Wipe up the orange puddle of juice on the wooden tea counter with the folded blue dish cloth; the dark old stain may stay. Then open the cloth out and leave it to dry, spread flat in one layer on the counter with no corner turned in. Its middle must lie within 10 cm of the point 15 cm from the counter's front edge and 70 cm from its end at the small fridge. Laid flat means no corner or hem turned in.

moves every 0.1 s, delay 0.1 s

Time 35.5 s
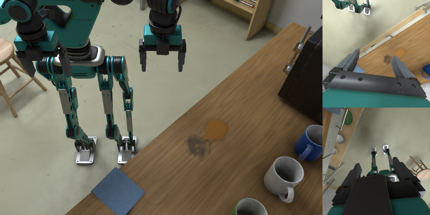C552 R421641388500600500400500499094e348598387 L502637391500600500600500501094e537580456

hold
L503505504500501500500
L507514510499503500495
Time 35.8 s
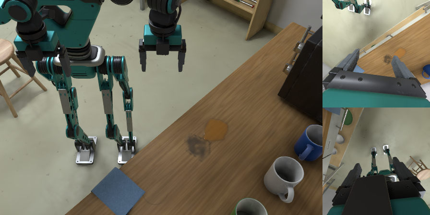C552 R421641388500600500400500499094e348598388 L503638391500600500600500500094e537581457

L510521514498505500500
L512525515498506500500e511530519
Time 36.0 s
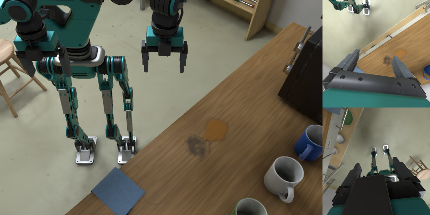C552 R421641388500600500400500499094e348598387 L504641394500600499600500498090e539584458

L511526515498506500496e502508523
L510531513497508500500e496494521
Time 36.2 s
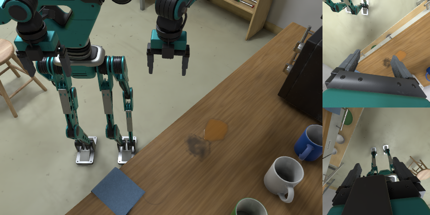C552 R421641388500600500400500499094e348598387 L508649398499600497600500492085e541592465

L510539509497510500495e497493516
L505543498497512501500e502507500
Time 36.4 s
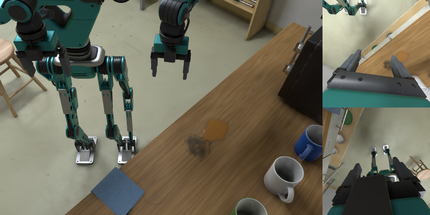C552 R421641388500600500400500499094e348598387 L509655399499600495599500486081e541591467

L497541483496513501497e509528484
L490533472496511500500e512549474
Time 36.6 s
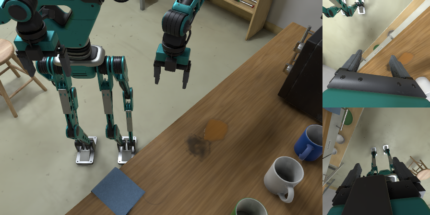C552 R421641388500600500400500499094e348598387 L509667396497600491596501474077e543596465

L487524467496509500500
L485518464497508501497e500583469
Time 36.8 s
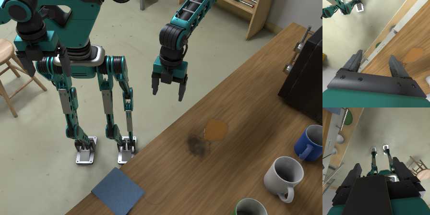C552 R421641388500600500400500499094e348598387 L506672389496599489594500467077e545610459

L483516460497508501500e488582462
L480514456497508501500e480565457
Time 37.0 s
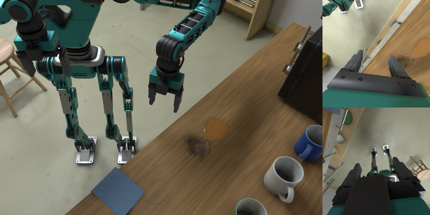C552 R421641388500600500400500499094e348598388 L502676380494599487592500461074e542629451

L478511455498507501500e475547455
L478509454498507500495e474533456
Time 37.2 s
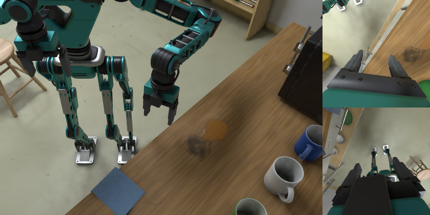C552 R421641388500600500400500499094e348598388 L497679370492599486590501456074e537640441

L478509454497507500500
L478508454497506501500
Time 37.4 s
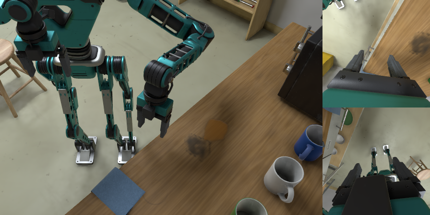C552 R421641388500600500400500499094e348598388 L492681360491598485587500451069e530646431

L478506454498506501500
L479506455498506501496
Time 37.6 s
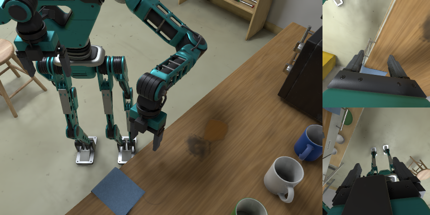C552 R421641388500600500400500499094e348598388 L487682350490598485584501446069e524648422

L479506454497505501500
L479505454497505501500
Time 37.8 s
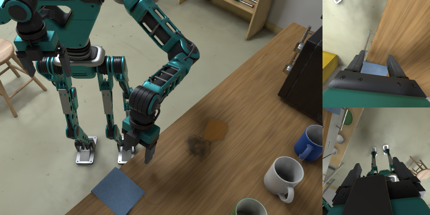C552 R421641388500600500400500499094e348598388 L484684343488598484583501444065e520649419

L478505454498506501500
L480504457498505501497
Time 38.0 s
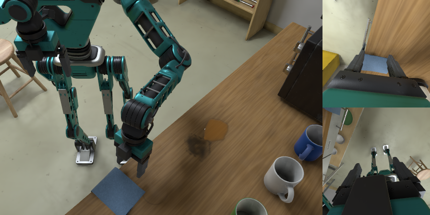C552 R421641388500600500400500499094e348598388 L478685333487598483580501440065e513648411

L485503466498503501500
L491502478498502500500
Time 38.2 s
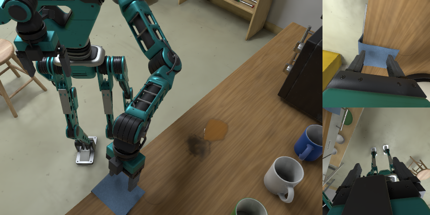C552 R421641388500600500400500499094e348598388 L473686322485597483577501437062e502645401

L497501489498501500500
L500499497
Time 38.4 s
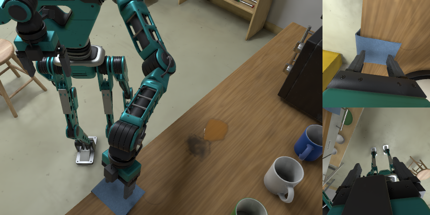C552 R421641388500600500400500499094e348598388 L472686320485597482576500436062e499644400

hold
hold
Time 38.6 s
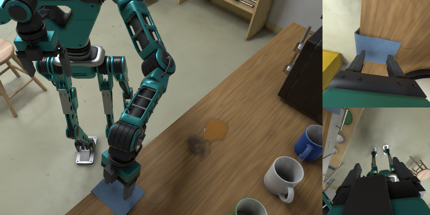C552 R421641388500600500400500499094e348598388 L472686320485597482577500436062e500644400

hold
hold
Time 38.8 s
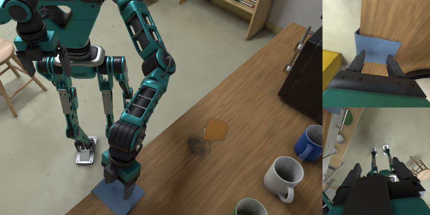C552 R421641388500600500400500499094e348598388 L472686320485597482577500436062e500644400

L500502499
L499504498
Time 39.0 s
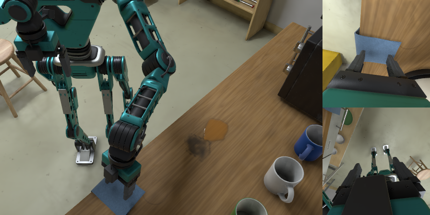C552 R421641388500600500400500499094e348598388 L472686320485597482577500436062e500644400

L499505498
L499505498
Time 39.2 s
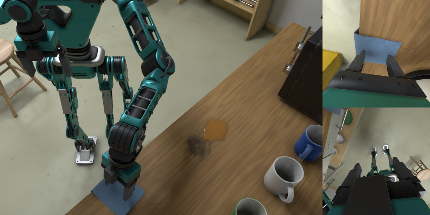C552 R421641388500600500400500499094e348598388 L472687319485597482577500436062e499644400

L499505498
L499505498
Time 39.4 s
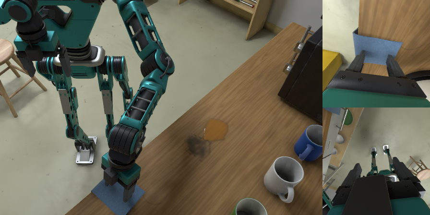C552 R421641388500600500400500499094e348598388 L472689319485597482577500436062e499645399

L499505499
L499506499
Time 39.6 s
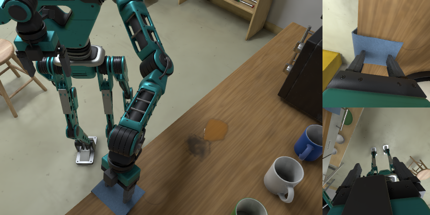C552 R421641388500600500400500499094e348598388 L472689318485597482577500436062e498645399

L500506500
L500500500
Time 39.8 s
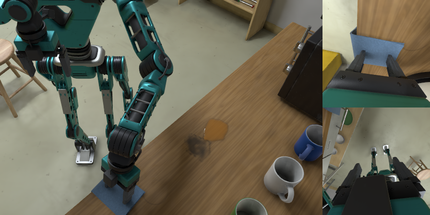C552 R421641388500600500400500499094e348598388 L471690318485597481577500436062e498645399

hold
hold
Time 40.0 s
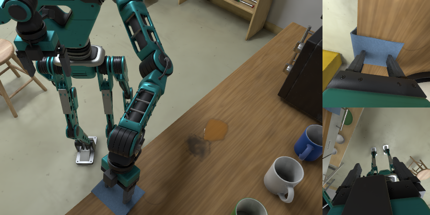C552 R421641388500600500400500499094e348598388 L471690318485597482577500436062e498645399

hold
hold
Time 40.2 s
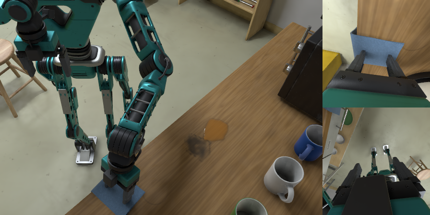C552 R421641388500600500400500499094e348598388 L471690318485597482577500436062e498645399

hold
hold
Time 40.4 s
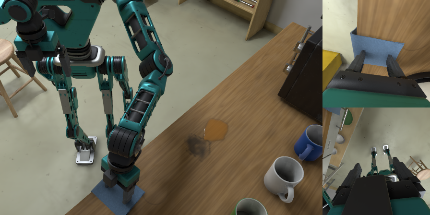C552 R421641388500600500400500499094e348598388 L471690318485597482577500436062e498645399

L501503500
L502505500
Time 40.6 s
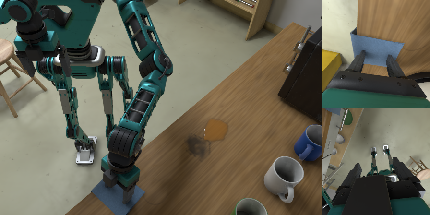C552 R421641388500600500400500499094e348598388 L471690318485597482577500436062e498645399

L505505499
L511505496
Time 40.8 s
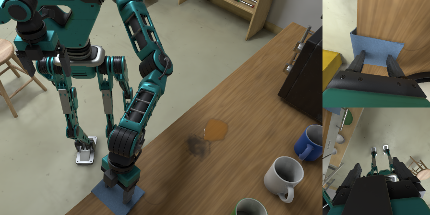C552 R421641389500600500400500499094e348598388 L472690318485597481577500436062e498645399

L519505492
L526505490
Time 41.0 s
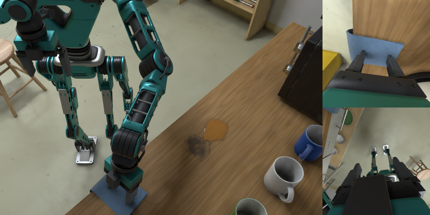C552 R421641389500600500400500499094e348598388 L476690316485597481577500436062e498643399

L529505493
L531505498501500499500
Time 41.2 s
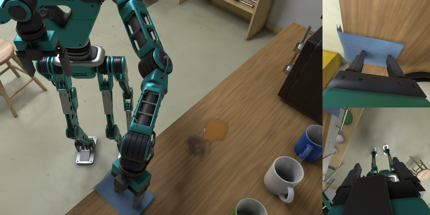C552 R421641389500600500400500499094e348598388 L481690314485597481577500436062e498641398

L533505505502500499500
L533505509502500499500
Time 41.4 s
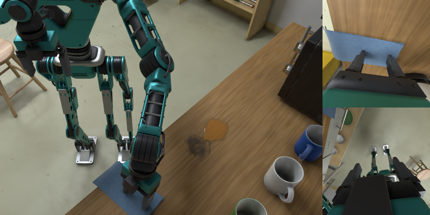C552 R421641389500600500400500499094e348598388 L486690315485597482577500436062e499641398

L532505511502500498500
L528505510
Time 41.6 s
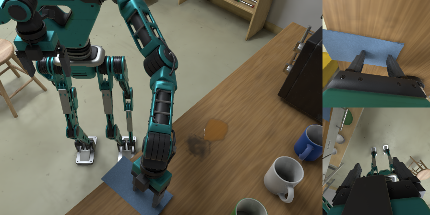C552 R421641389500600500400500499094e348598388 L493690316486597483576500435062e501640399

L521505508502499499500
L514504506
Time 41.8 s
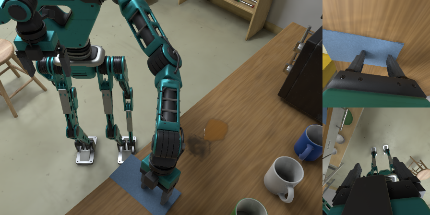C552 R421641389500600500400500499094e348598388 L499690318487598483577499436062e504640401

L507497503
L502489503501500500522
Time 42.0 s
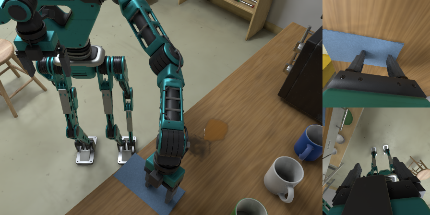C552 R421641388500600500400500499094e348598388 L501690319487598484577500436062e506640401

L493487507502500498500
L484491513504500496500
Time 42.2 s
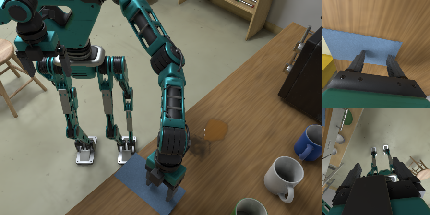C552 R421641388500600500400500499094e348598388 L500687321489598486577500436063e507640402

L480499516505500496500
L482504515505500497500
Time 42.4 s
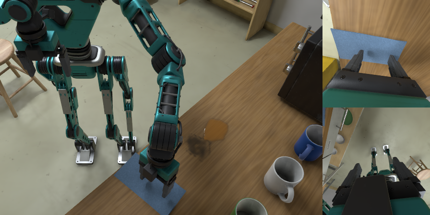C552 R421641388500600500400500499094e348598388 L496686324492599489577499436081e507641403

L490503509503500498500
hold
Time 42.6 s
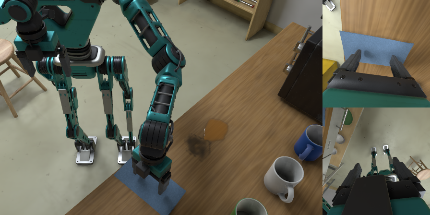C552 R421641388500600500400500499094e348598388 L493687326494599492577499436084e507642403

L499500500
hold
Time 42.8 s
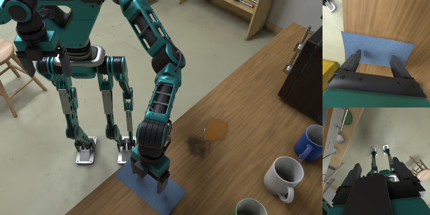C552 R421641388500600500400500499094e348598388 L493687327494599492577499436084e507642403

hold
hold
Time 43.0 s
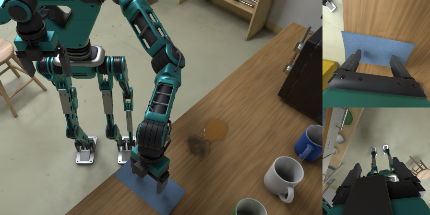C552 R421641388500600500400500499094e348598388 L493687326494599492577500436084e507642403

L500501500
L500504500
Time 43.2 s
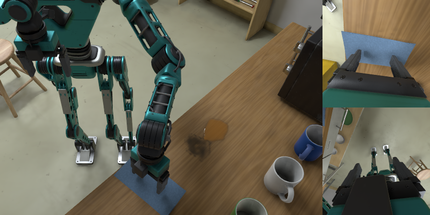C552 R421641388500600500400500499094e348598388 L493687326494599492577500436084e507642403

L499506501
L499506501
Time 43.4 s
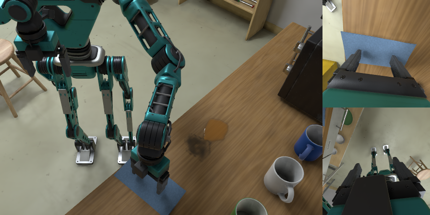C552 R421641388500600500400500499094e348598388 L493689327494599492577500436084e507643403

L500505500
L500505500
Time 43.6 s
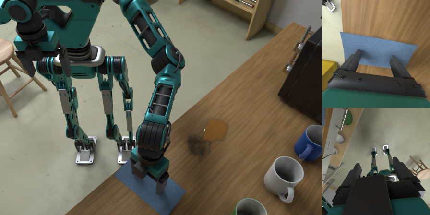C552 R421641388500600500400500499094e348598388 L493690327494599492577500436084e507643404

L500506500
L500506500
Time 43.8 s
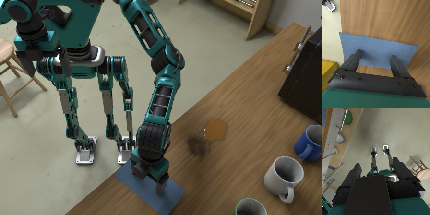C552 R421641388500600500400500499094e348598388 L493691327494599492577500436084e507644404

L500500500
hold
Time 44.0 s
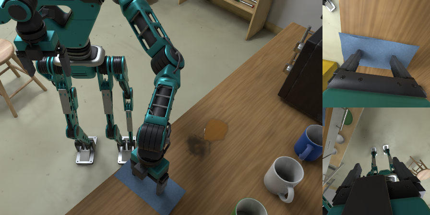C552 R421641388500600500400500499094e348598388 L493691327494599492577500436084e507644404

hold
hold
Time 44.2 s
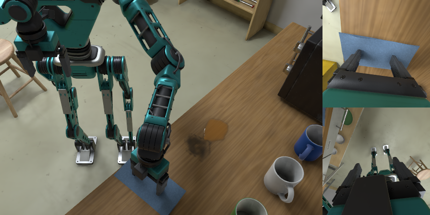C552 R421641388500600500400500499094e348598388 L493691327494599492577500436084e507644404

hold
hold
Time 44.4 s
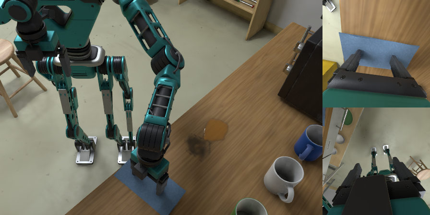C552 R421641388500600500400500499094e348598388 L493691327494599492577500436084e507644404

hold
hold
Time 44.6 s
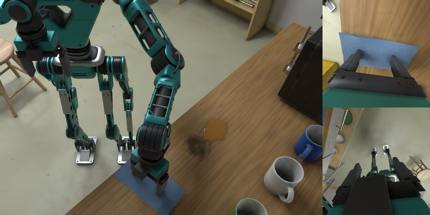C552 R421641388500600500400500499094e348598388 L493691327494599492577500436084e507644404

L501503500
L502505501501501500500
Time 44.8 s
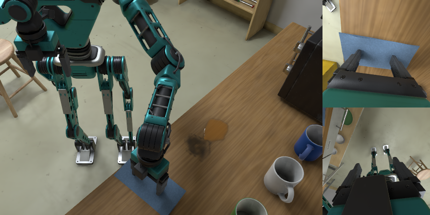C552 R421641388500600500400500499094e348598388 L493691327494599492577500436084e507644404

L507505507501506499500
L514505514501511499500
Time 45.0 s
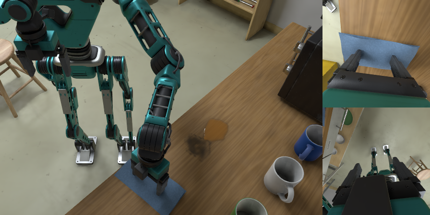C552 R421641389500600500400500499094e348598388 L493691327493599492576500435084e507644403

L522505521501517499500
L527505526501521499500
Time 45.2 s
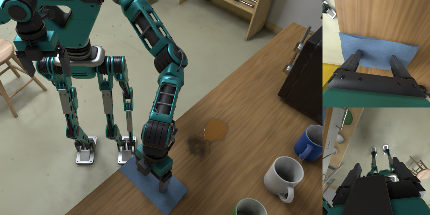C552 R421641388500600500400500499094e348598388 L498691332493600494566500425084e512644408

L528505528501522499500
L528505528501522498500
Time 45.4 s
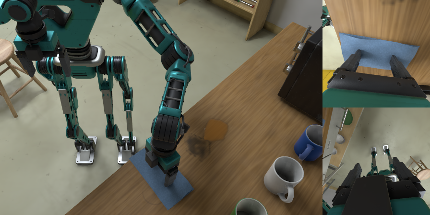C552 R421641388500600500400500499094e348598388 L502691336493600495556500417084e515644410

L528505528501522498500
L528505527501522498500
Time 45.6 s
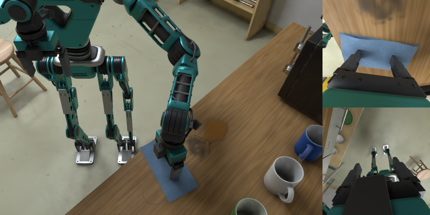C552 R421641388500600500400500499094e348598388 L508691342494600497541500409084e520644415

L529505526501523499500
L530505526500523499500
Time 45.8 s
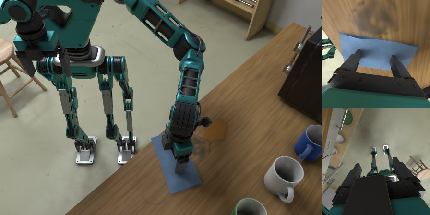C552 R421641388500600500400500499094e348598388 L516691349494600499521500402084e527643423

L531505526500522498500
L530505526500522498500
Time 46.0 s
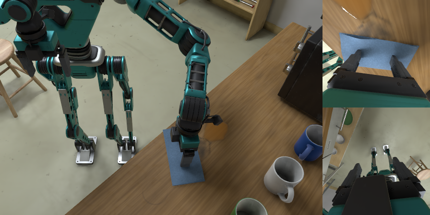C552 R421641388500600500400500499094e348598388 L521691353495600499508500400084e529642425

L530505525500522499500
L530505525500522499500
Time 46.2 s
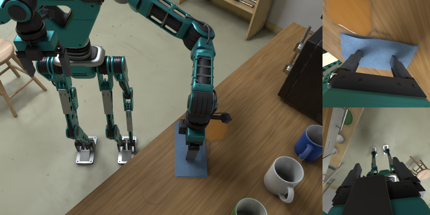C552 R421641388500600500400500499094e348598388 L529691360497600500488500401084e535638433

L528505525500522499500
L527505526500522499500
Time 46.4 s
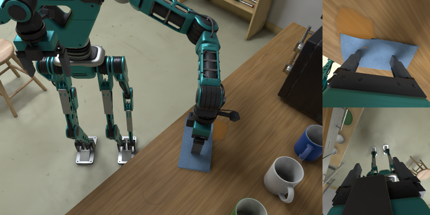C552 R421641388500600500400500499094e348598388 L535691365498600501471500404084e538636438

L527505527500522499500
L527505527500522499500
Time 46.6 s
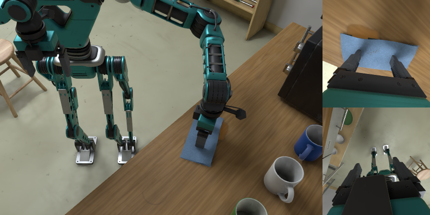C552 R421641388500600500400500499094e348598388 L541691371499600501456500410084e540632444

L527505527499521499500
L527505526499520499500
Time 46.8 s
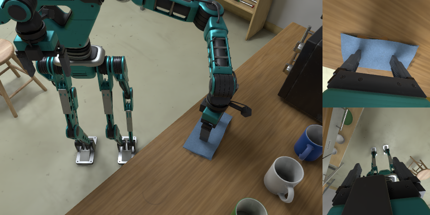C552 R421641388500600500400500499094e348598388 L545691375500600500445500416084e541630446

L529505522500517500500
L530505515501512501500
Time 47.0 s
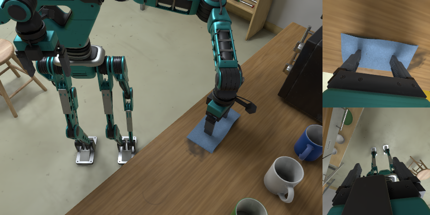C552 R421641389500600500400500499094e348598388 L551691380501600499434500425084e543625452

L526505500
L519505486500502500500
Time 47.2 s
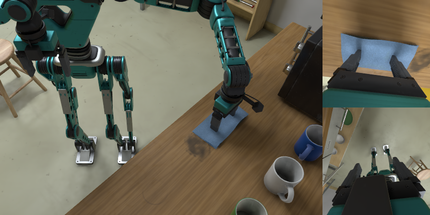C552 R421641389500600500400500499094e348598388 L557691382500600500429500430084e544622453

L507505476
L494505471500500500500
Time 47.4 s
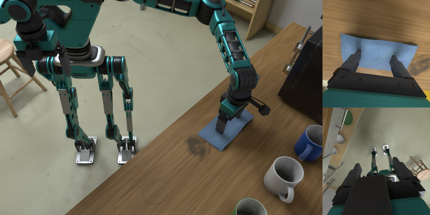C552 R421641389500600500400500499094e348598388 L560691377500600500428500430084e542628448

L482505471
L475505476
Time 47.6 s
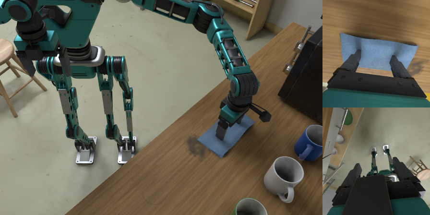C552 R421641389500600500400500499094e348598388 L557691371500600500429500430084e540632442

L469505487
L466505499
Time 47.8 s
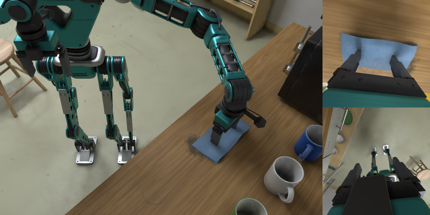C552 R421641388500600500400500499094e348598388 L551691368501600500428500430084e539634440

L471505512
L480505522
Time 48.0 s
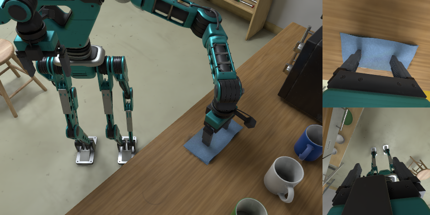C552 R421641388500600500400500499094e348598388 L545691370501600499428500430084e540632444

L493505528
L505505529
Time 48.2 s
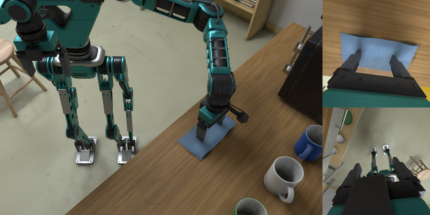C552 R421641388500600500400500499094e348598388 L543691375501600499428500430084e542628449

L517505523
L526505514
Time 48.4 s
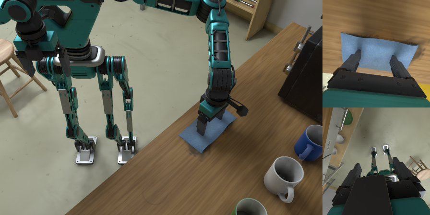C552 R421641388500600500400500499094e348598388 L546691380501600499428500431084e544624453

L530505499
L527505486
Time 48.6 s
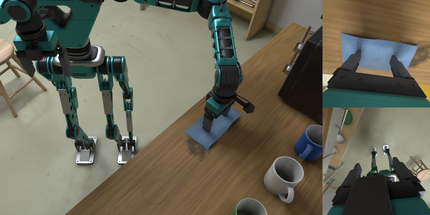C552 R421641389500600500400500499094e348598388 L552691380500600500428500430084e543624453

L514505478e493520477
L499505475
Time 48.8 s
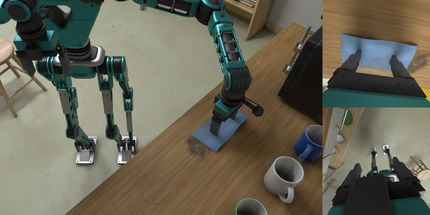C552 R421641389500600500400500499094e348598388 L556691376500600500428500430084e542628448

L485505479
L476505488
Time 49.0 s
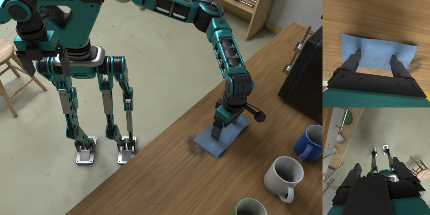C552 R421641388500600500400500499094e348598388 L553691372500600500429500430084e541631444

L471505502
L470505514
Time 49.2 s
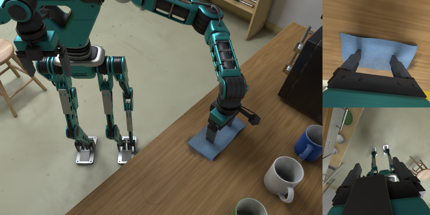C552 R421641388500600500400500499094e348598388 L548691371501600499428500430084e541631445

L475505518
L482505515
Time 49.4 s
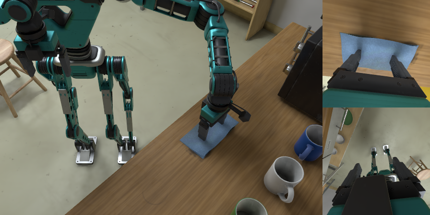C552 R421641388500600500400500499094e348598388 L543691374501600499428500430084e542629447

L490505509
L495505504
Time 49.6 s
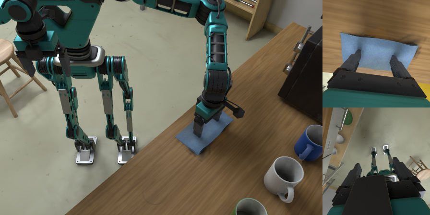C552 R421641388500600500400500499094e348598388 L540691377501600499428500430084e543627450

hold
hold
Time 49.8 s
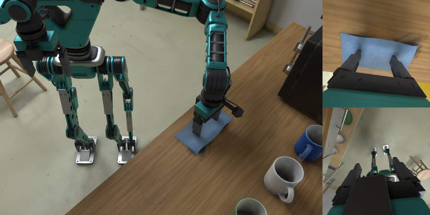C552 R421641388500600500400500499094e348598388 L540691377501600499428500430084e543626450

L501505498
L505505493
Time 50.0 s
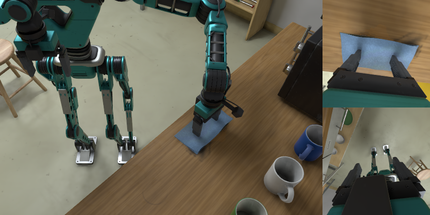C552 R421641388500600500400500499094e348598388 L540691377501600499428500430084e543626450

L511505486
L515505480
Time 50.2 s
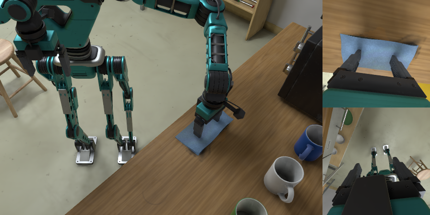C552 R421641389500600500400500499094e348598388 L542691374500600500428500430084e542629447

L517505478
L516505479
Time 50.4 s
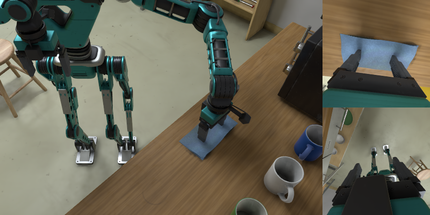C552 R421641389500600500400500499094e348598388 L546691370500600500428500430084e540633443

L512505484
L507505491
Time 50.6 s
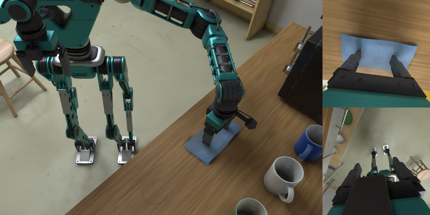C552 R421641389500600500400500499094e348598388 L548691366500600500428500430084e538634439

L501505498
L496505505
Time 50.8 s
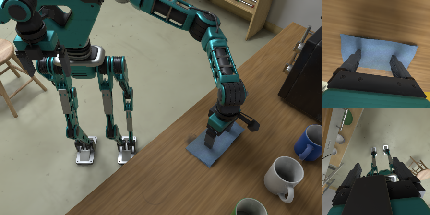C552 R421641389500600500400500499094e348598388 L549691366500600500428500430084e538635438

L490505513
L485505520
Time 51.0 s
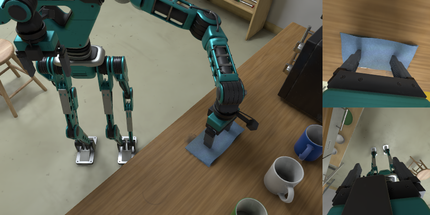C552 R421641388500600500400500499094e348598388 L548691367501600499428500430084e538634439

L483505522
L483505521
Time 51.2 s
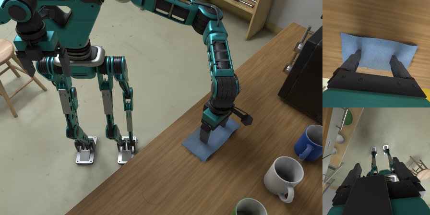C552 R421641388500600500400500499094e348598388 L544691372501600499428500430084e541630446

L486505516
L490505511
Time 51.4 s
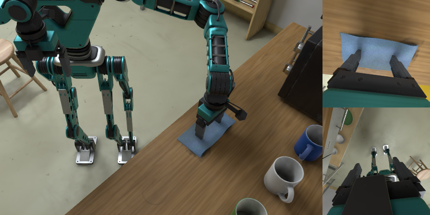C552 R421641388500600500400500499094e348598388 L541691376501600499428500430084e542628449

L494505507
hold
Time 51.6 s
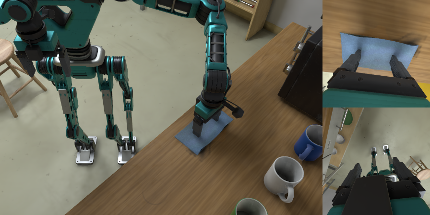C552 R421641388500600500400500499094e348598388 L540691377501600499428500430084e543627450

hold
hold
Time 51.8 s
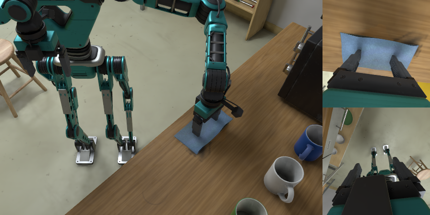C552 R421641388500600500400500499094e348598388 L540691377501600499428500430084e543627451

L499498501
L500492500501500501490
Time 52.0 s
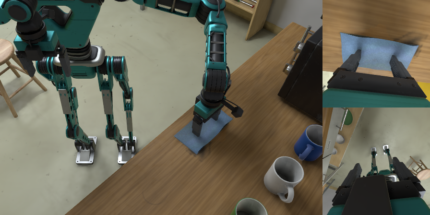C552 R421641388500600500400500499094e348598388 L540691377501600500428500430084e543627451

L505491495500499501490
L509496491500499500490
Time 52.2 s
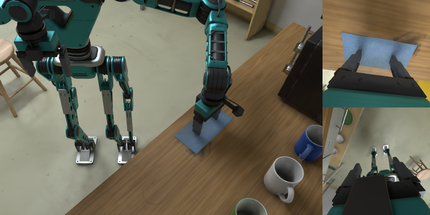C552 R421641388500600500400500499094e348598388 L540689377500600500428500430077e543626450

L511502489500499500500
L510506489500498500500
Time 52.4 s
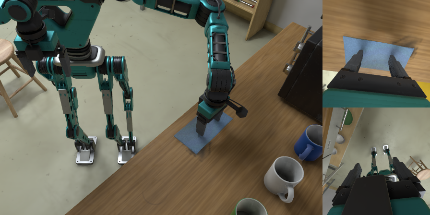C552 R421641388500600500400500499094e348598388 L543689374500600500429500430074e542629448

L506507493
L502507498500500500460
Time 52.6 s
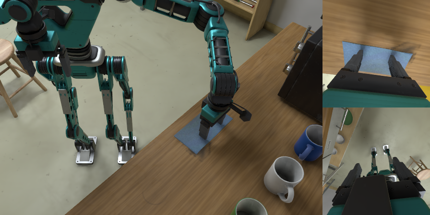C552 R421641388500600500400500499094e348598388 L544690373500600500430500429074e541630446

L501504499500500500460
L501502499500500500490
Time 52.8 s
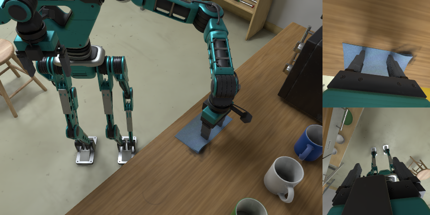C552 R421641388500600500400500499094e348598388 L545691372500600500430500429054e541631446

L500502499500500500490
L500502500500500500490
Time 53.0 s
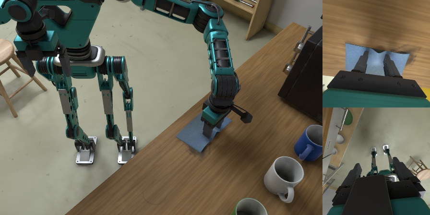C552 R421641388500600500400500499094e348598388 L545691372500600500430500429044e541631445

L500502500500500500490
L500502500500500500490
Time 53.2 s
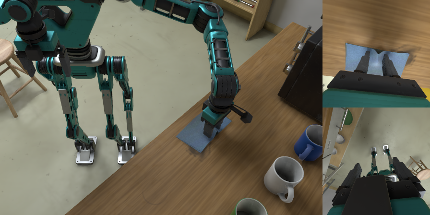C552 R421641388500600500400500499094e348598388 L545691372500600500430500429036e541631445

L500502500500500500490
L500502500500500500490
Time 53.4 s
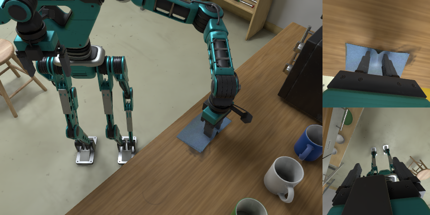C552 R421641388500600500400500499094e348598388 L545691372500600500430500429036e541631445

L500502500500500500490
hold
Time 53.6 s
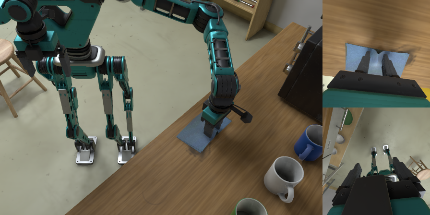C552 R421641388500600500400500499094e348598388 L545691372500600500430500429035e541631445

hold
L500502501500500500490
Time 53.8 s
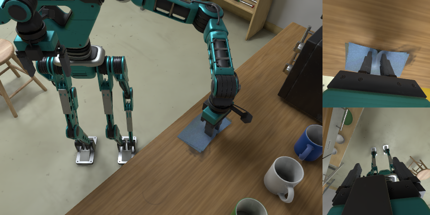C552 R421641388500600500400500499094e348598388 L545691372500600500430500429026e541631445

L500503501500500500490
L500503500500500500491
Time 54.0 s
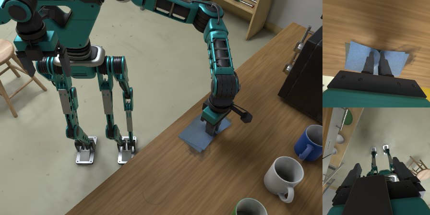C552 R421641388500600500400500499094e348598388 L545691372500600500430500428017e541631446

L500503500500500500492
hold
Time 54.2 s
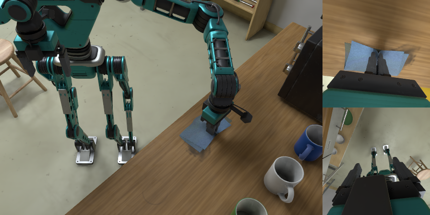C552 R421641388500600500400500499094e348598388 L545691372500600499430499428007e541631446

L500503501501500500495
hold
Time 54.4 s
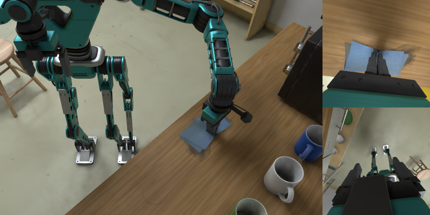C552 R421641388500600500400500499094e348598388 L545691372500600500430499428007e541631445

hold
hold
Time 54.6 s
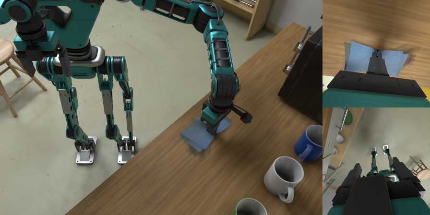C552 R421641388500600500400500499094e348598388 L545691372500600500430500428003e541631445

L501503501
hold
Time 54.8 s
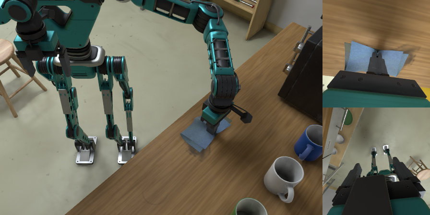C552 R421641388500600500400500499094e348598388 L545691372500600500430500428003e541631445

hold
L502499500500500499500
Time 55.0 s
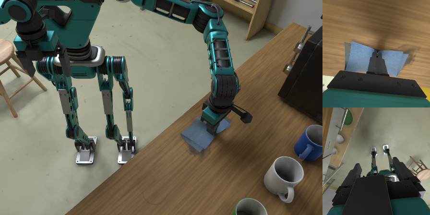C552 R421641388500600500400500499094e348598388 L545691372499600500430500428003e541631445

L504496498499500498500
L506493495498500498500
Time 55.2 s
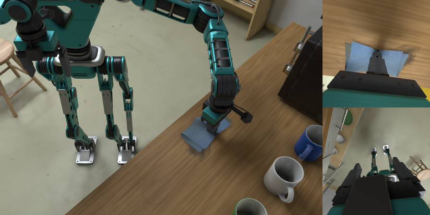C552 R421641388500600500400500499094e348598388 L545690372500600500430500428003e541631445

L509491492497500497500
L514494487496500496500
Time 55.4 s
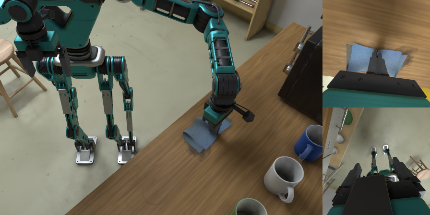C552 R421641388500600500400500499094e348598388 L547688370503600497430500428003e541631445

L518498482495501495500
L520500480494500494500
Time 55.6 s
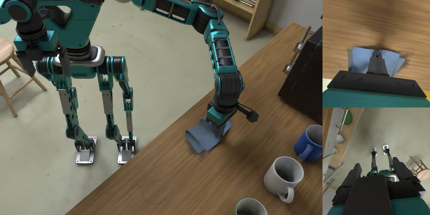C552 R421641388500600500400500499094e348598388 L551688366506600494430500429003e540632443

L520500479494500494500
L519501482495500495500
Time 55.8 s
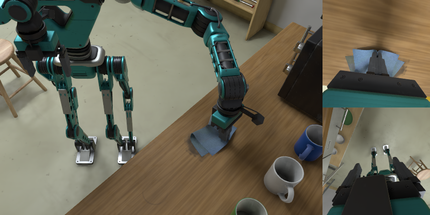C552 R421641388500600500400500499094e348598388 L556688361511599489430500429003e539633440

L516503485496500496500
L510504490
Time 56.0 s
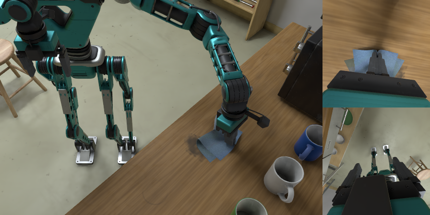C552 R421641388500600500400500499094e348598388 L559688359513598487430500429003e538634439

L506504494
L502503497
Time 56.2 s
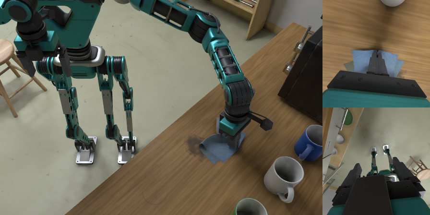C552 R421641388500600500400500499094e348598388 L561689357514598486430500429003e537635436

hold
hold
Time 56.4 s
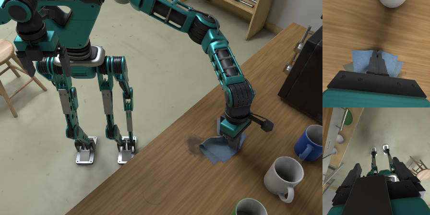C552 R421641388500600500400500499094e348598388 L561689356514598486430500429003e537635436

hold
hold
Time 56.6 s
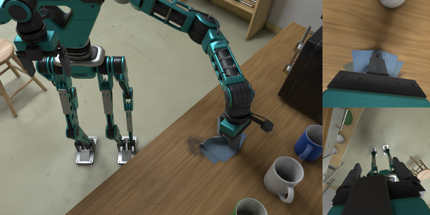C552 R421641388500600500400500499094e348598388 L561689356514598486430500429003e537635436

L500503500
L501505500
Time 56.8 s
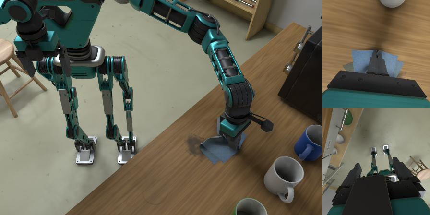C552 R421641388500600500400500499094e348598388 L561690356514598486430500429003e537635436

L500506500
L500507500500500500540
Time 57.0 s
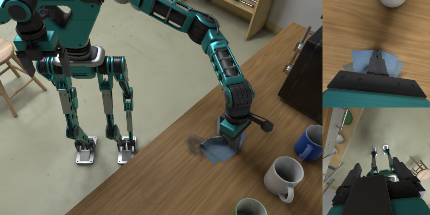C552 R421641388500600500400500499094e348598388 L561690356514598486430500429003e537635436

L500507500500500500540
L500506500500500500540
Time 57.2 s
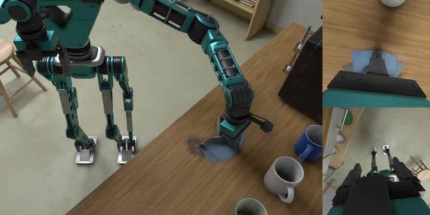C552 R421641388500600500400500499094e348598388 L561690356514598486430500429003e537635436

L500504500500500499540
L501504501500500499540
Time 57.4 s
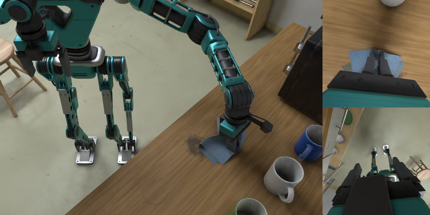C552 R421641388500600500400500499094e348598388 L561690356514598486430500429020e537636436

L501504500500500500540
L500505500500500501539
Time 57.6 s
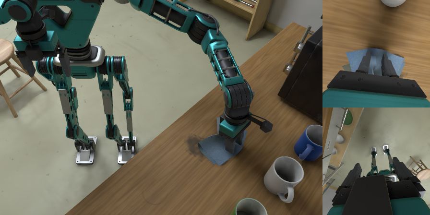C552 R421641389500600500400500499094e348598388 L561690356514598486430500429042e537636436

hold
hold
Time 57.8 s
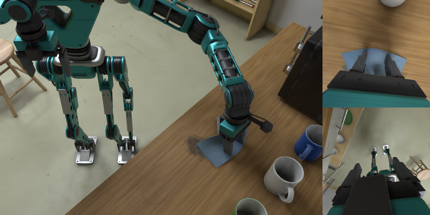C552 R421641388500600500400500499094e348598388 L561690356514598485430499429060e537636436

hold
L501505501
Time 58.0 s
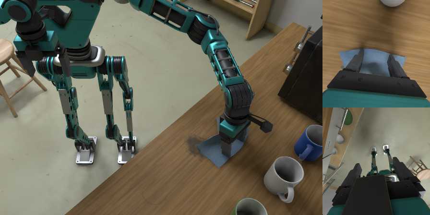C552 R421641388500600500400500499094e348598388 L561690356514598485430499429072e537636436

hold
L500505502
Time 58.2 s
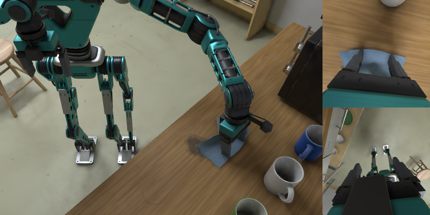C552 R421641388500600500400500499094e348598388 L561690356514598486430499429072e537636436

L496505506
L490505512
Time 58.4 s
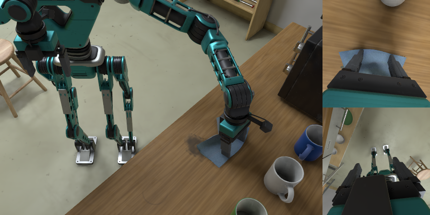C552 R421641388500600500400500499094e348598388 L560690357514598485430500429072e537635437

L482504518
L476505524
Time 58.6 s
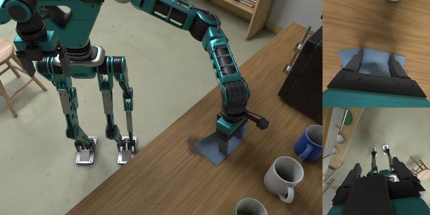C552 R421641388500600500400500499094e348598388 L557690361515598485430500429072e539634442

L473505527501501500500
L471505528
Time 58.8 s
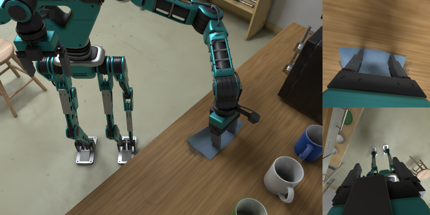C552 R421641388500600500400500499094e348598388 L551690366515598485430500429072e542630448

L470505528502500502500
L471505529503500503500
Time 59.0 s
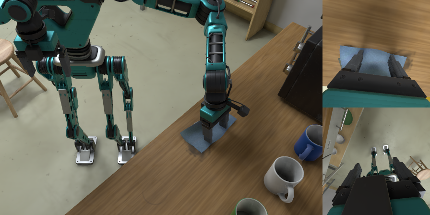C552 R421641388500600500400500499094e348598388 L545690372515598485429500429072e543625453

L471505529504500504500
L470506530505500505500
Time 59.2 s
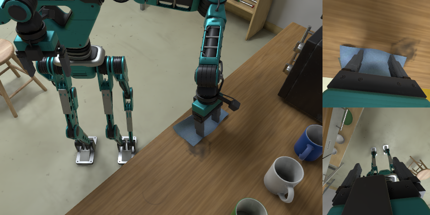C552 R421641388500600500400500499094e348598388 L539690378513598487429500429072e544620456

L471506529505500505500
L473505528505500505500
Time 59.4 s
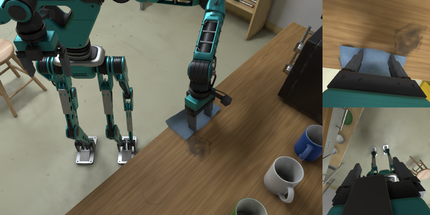C552 R421641388500600500400500499094e348598388 L533691384510599490429500429072e545615458

L479505522504500504500
L486505515503500503500
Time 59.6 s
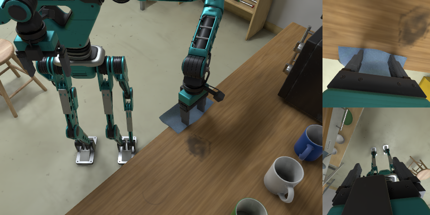C552 R421641388500600500400500499094e348598388 L529691389507599492429500429072e545612459

L492505508
hold
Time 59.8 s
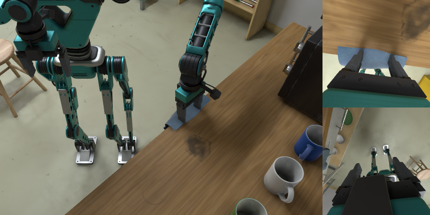C552 R421641388500600500400500499094e348598388 L527691390506600493429500429072e545611460

hold
hold
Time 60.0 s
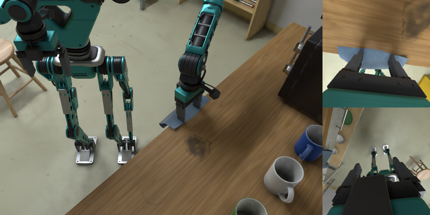C552 R421641388500600500400500499094e348598388 L527691390506600494429500429072e545611460

hold
hold
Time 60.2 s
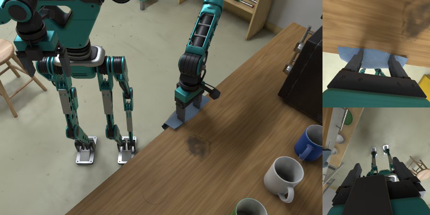C552 R421641388500600500400500499094e348598388 L527691390506600494429500429072e545611460

hold
hold
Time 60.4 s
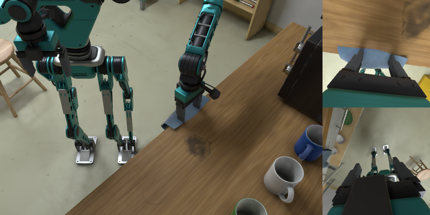C552 R421641388500600500400500499094e348598388 L527691390506600494429500429072e545611460

hold
hold
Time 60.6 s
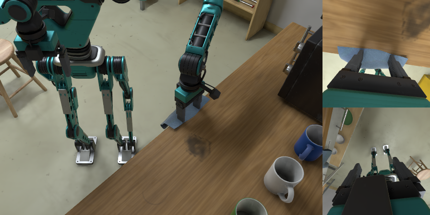C552 R421641388500600500400500499094e348598388 L527691390506600494429500429072e545611460

hold
hold
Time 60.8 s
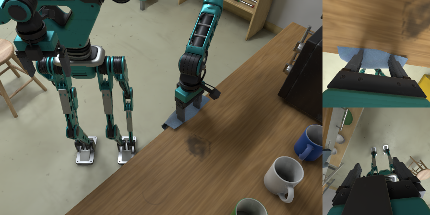C552 R421641388500600500400500499094e348598388 L527691390506600494429500429072e545611460

hold
hold
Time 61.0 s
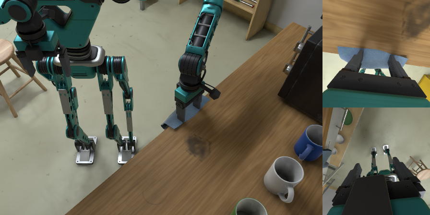C552 R421641388500600500400500499094e348598388 L527691390506600494429500429072e545611460

hold
hold
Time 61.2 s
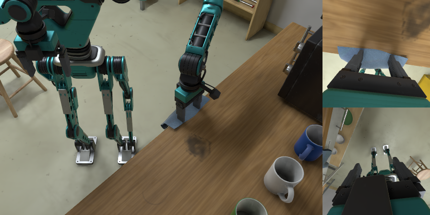C552 R421641388500600500400500499094e348598388 L527691390506600494429500429072e545611460

hold
hold
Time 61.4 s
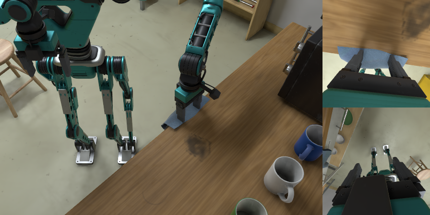C552 R421641388500600500400500499094e348598388 L527691390506600494429500429072e545611460

hold
hold
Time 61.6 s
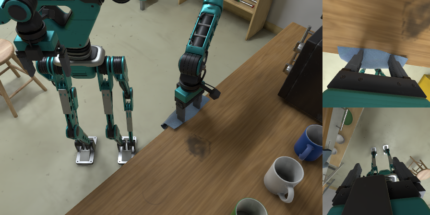C552 R421641388500600500400500499094e348598388 L527691390506600494429500429072e545611460

hold
L497505503503500503500
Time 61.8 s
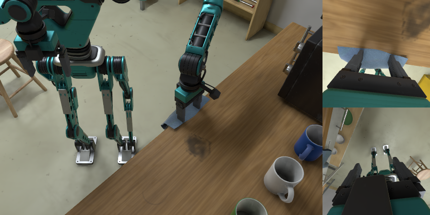C552 R421641388500600500400500499094e348598388 L527691390506600494429500429072e545611460

L495505505505500505500
L495505505506500505500
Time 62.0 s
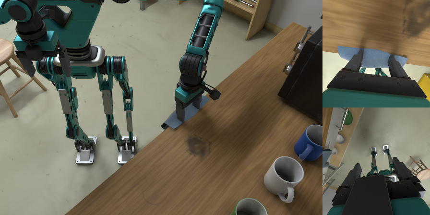C552 R421641388500600500400500499094e348598388 L526691391503600496429500429072e545611460

L496504504505500505500
hold
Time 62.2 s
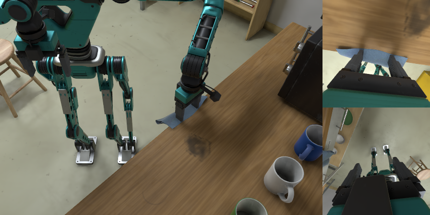C552 R421641388500600500400500499094e348598388 L525691392500600500429500429072e545613459

L499504502502500501500
hold
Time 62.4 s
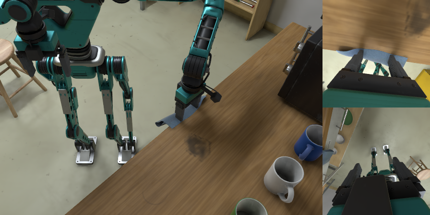C552 R421641388500600500400500499094e348598388 L525691392498600501429499429072e545613459

hold
hold
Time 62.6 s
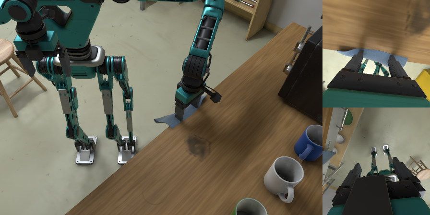C552 R421641388500600500400500499094e348598388 L525691392498600502429500429072e545613459

hold
hold
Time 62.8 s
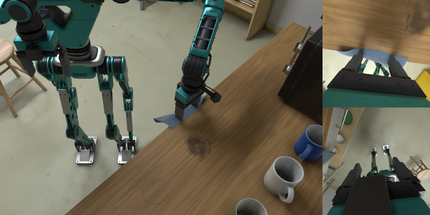C552 R421641388500600500400500499094e348598388 L525691392498600501429500429072e545613459

hold
hold
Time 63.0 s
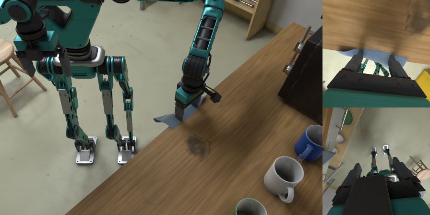C552 R421641388500600500400500499094e348598388 L525691392498600501429500429072e545613459

hold
hold
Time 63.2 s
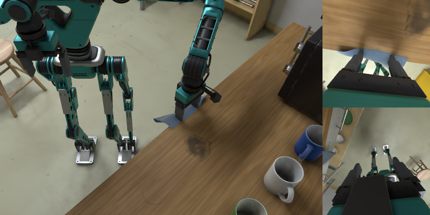C552 R421641388500600500400500499094e348598388 L525691392498600501429500429072e545613459

L499503501502502501500
L499503501503504502500
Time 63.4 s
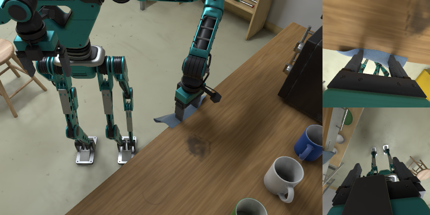C552 R421641388500600500400500499094e348598388 L525691392498600502429500430072e545613459

L499503501503505503500
L499503501504506504500
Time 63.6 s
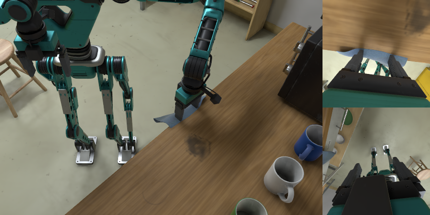C552 R421641388500600500400500499094e348598388 L525691392496600504426500433072e545615458

L499503501503506503500
L499503501503504502500
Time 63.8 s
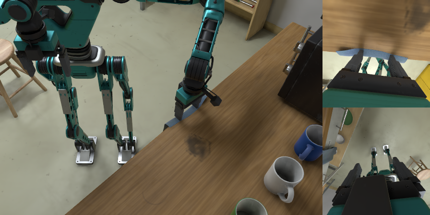C552 R421641388500600500400500499094e348598388 L525691392494600507423500436072e545616458

hold
L500504501501501501500
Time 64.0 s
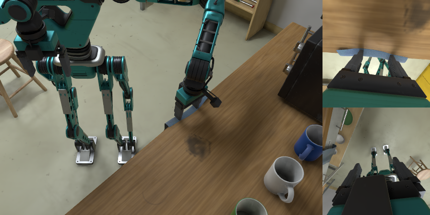C552 R421641388500600500400500499094e348598388 L525691392494599508422500437072e545617457

hold
hold
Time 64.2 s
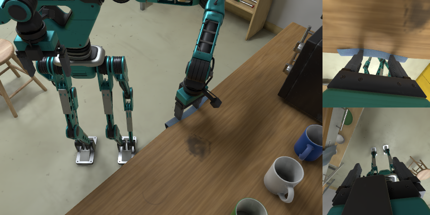C552 R421641388500600500400500499094e348598388 L525691392493599508422500437072e545617457

hold
hold
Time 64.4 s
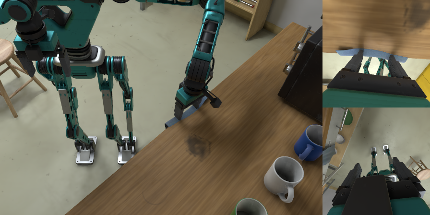C552 R421641388500600500400500499094e348598388 L525691392493599508422500437072e545617457

hold
hold
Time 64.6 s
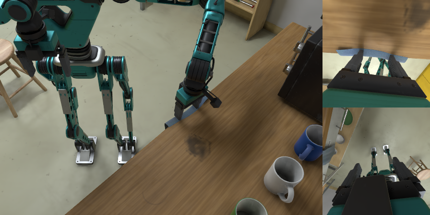C552 R421641388500600500400500499094e348598388 L525691392493599508422500437072e545617457

hold
hold
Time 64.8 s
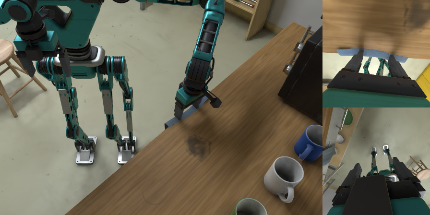C552 R421641388500600500400500499094e348598388 L525691392493599508422500437072e545617457

hold
hold
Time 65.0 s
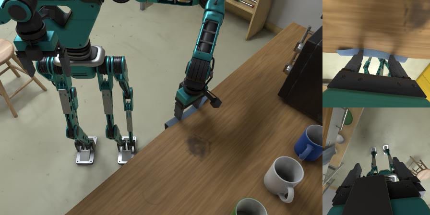C552 R421641388500600500400500499094e348598388 L525691392493599508422500437072e545617457

hold
hold
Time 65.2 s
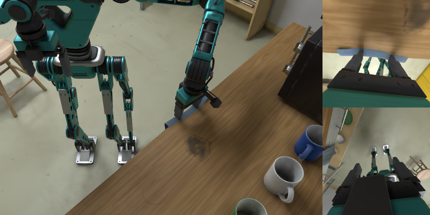C552 R421641388500600500400500499094e348598388 L525691392493599508422500437072e545617457

hold
L504504497500498500500
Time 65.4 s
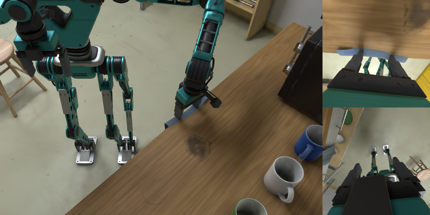C552 R421641388500600500400500499094e348598388 L525691392493599508422500437072e545617457

L509504492498495499500
L515504485497494497500
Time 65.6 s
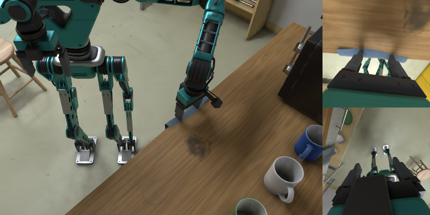C552 R421641389500600500400500499094e348598388 L526691391494600506424500435072e545618457

L520504480496493496500
L525504476494495495500
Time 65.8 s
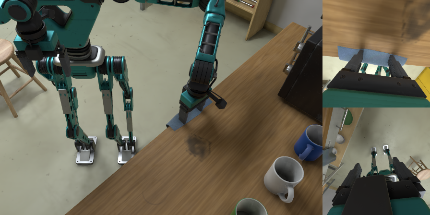C552 R421641388500600500400500499094e348598388 L531691387497600503428500431072e544620456

L528503473494498494500
L529503471494499494500
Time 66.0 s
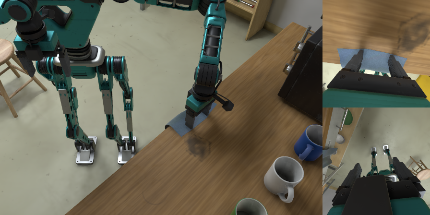C552 R421641389500600500400500499094e348598388 L536691381501600499429500430072e544624454

L531503469494500493500
L530503470494500494500
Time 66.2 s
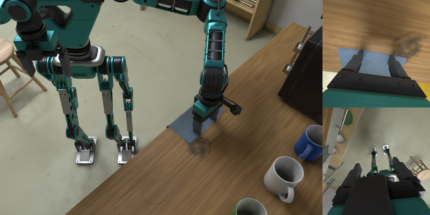C552 R421641389500600500400500499094e348598388 L543691374506600495429500430072e543628450

L530503471495500495500e493515481
L530503471496500496500e492513477
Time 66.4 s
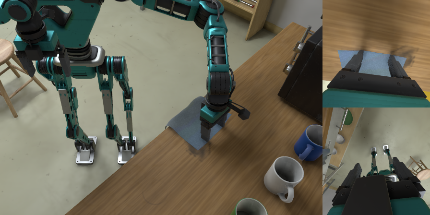C552 R421641389500600500400500499094e348598388 L549691368509599491429500429072e541631446

L530503471497500497500
L529503472497500497500
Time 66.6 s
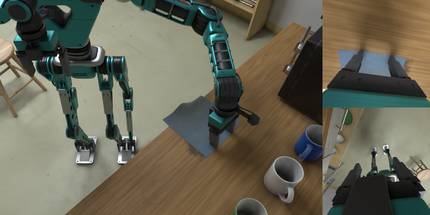C552 R421641388500600500400500499094e348598388 L556691362511599489429500429072e539634440

L526503473497500497500
L521503479
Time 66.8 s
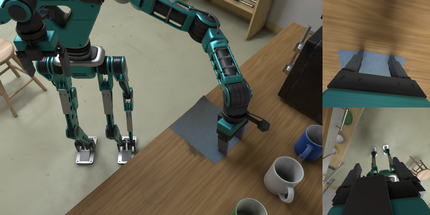C552 R421641388500600500400500499094e348598388 L560691357512599488429500429072e537635437

L514503485498500498500
L508503492
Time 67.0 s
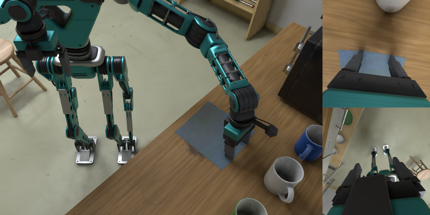C552 R421641388500600500400500499094e348598388 L564691353513598486429500429072e534636430

hold
hold
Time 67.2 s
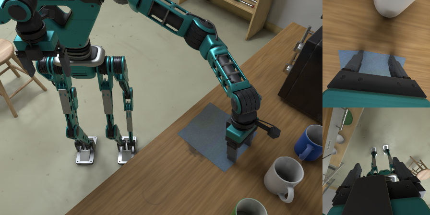C552 R421641388500600500400500499094e348598388 L565691352514598486429500429072e534636430

hold
L501497499
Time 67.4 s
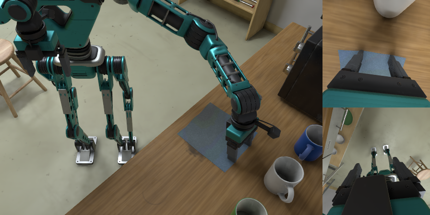C552 R421641388500600500400500499094e348598388 L565691352514598486429500429072e534636430

L500489500500500500503
L497477502501500501500
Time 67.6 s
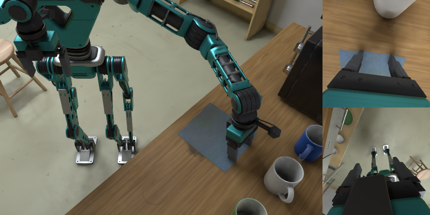C552 R421641388500600500400500499094e348598388 L565690352514598486429500429072e534636430

L494468506501500502510
L489462510502500503500
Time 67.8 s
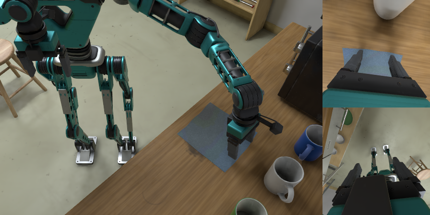C552 R421641388500600500400500499094e348598388 L564684353513598487429500429080e534634430

L486459514504500504508
L484457516505500504500
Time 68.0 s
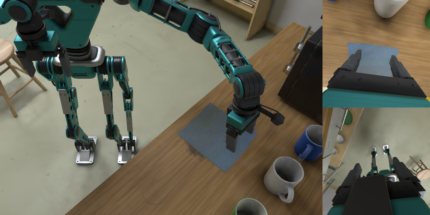C552 R421641388500600500400500499094e348598388 L561672356510599489429500429091e537630432

L483458516505500505503
L487466514504500504500
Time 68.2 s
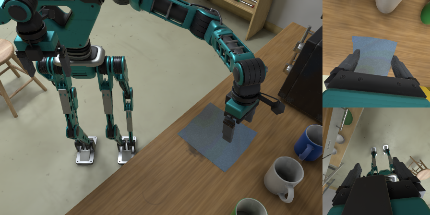C552 R421641388500600500400500499094e348598388 L557663360507600493429500429094e538628433

L491477509503500503500
L495488505
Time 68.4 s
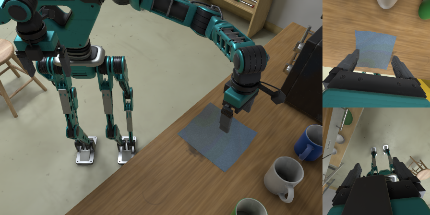C552 R421641388500600500400500499094e348598388 L555657362505600495429500429094e538626433

hold
hold
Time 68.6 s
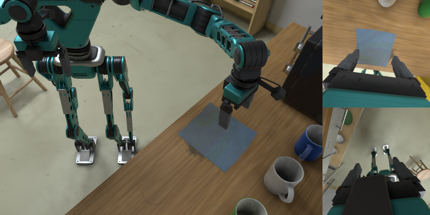C552 R421641388500600500400500499094e348598388 L555656363504600495429500429094e538626433

hold
hold
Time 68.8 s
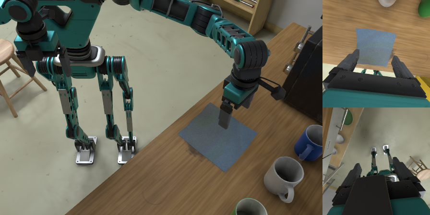C552 R421641388500600500400500499094e348598388 L555657363504600496429500429094e538626433

hold
hold
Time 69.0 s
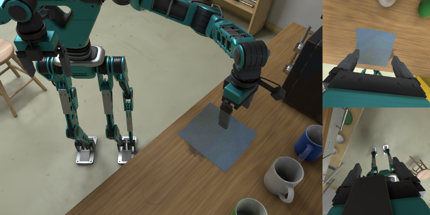C552 R421641388500600500400500499094e348598388 L555657363504600496429500429094e538626433

hold
hold
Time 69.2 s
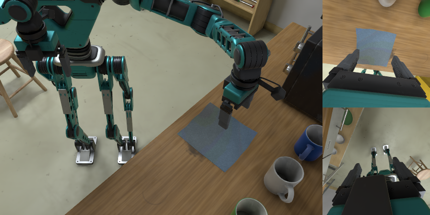C552 R421641388500600500400500499094e348598388 L555657363504600496429500429094e538626433

hold
hold
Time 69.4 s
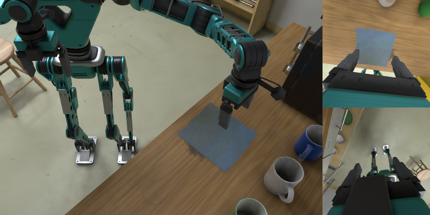C552 R421641388500600500400500499094e348598388 L555657363504600496429500429094e538626433

hold
hold
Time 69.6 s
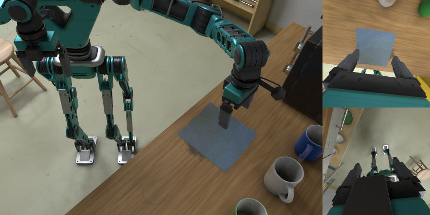C552 R421641388500600500400500499094e348598388 L555657363504600496429500429094e538626433

hold
hold
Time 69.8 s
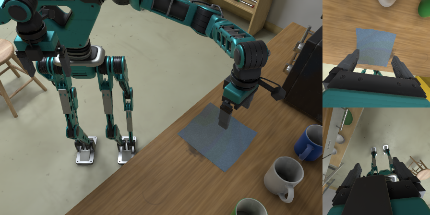C552 R421641388500600500400500499094e348598388 L555657363504600496429500429094e538626433

hold
hold
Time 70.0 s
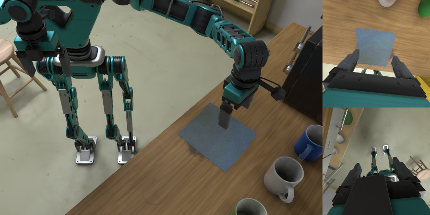C552 R421641388500600500400500499094e348598388 L555657363504600496429500429094e538626433

done
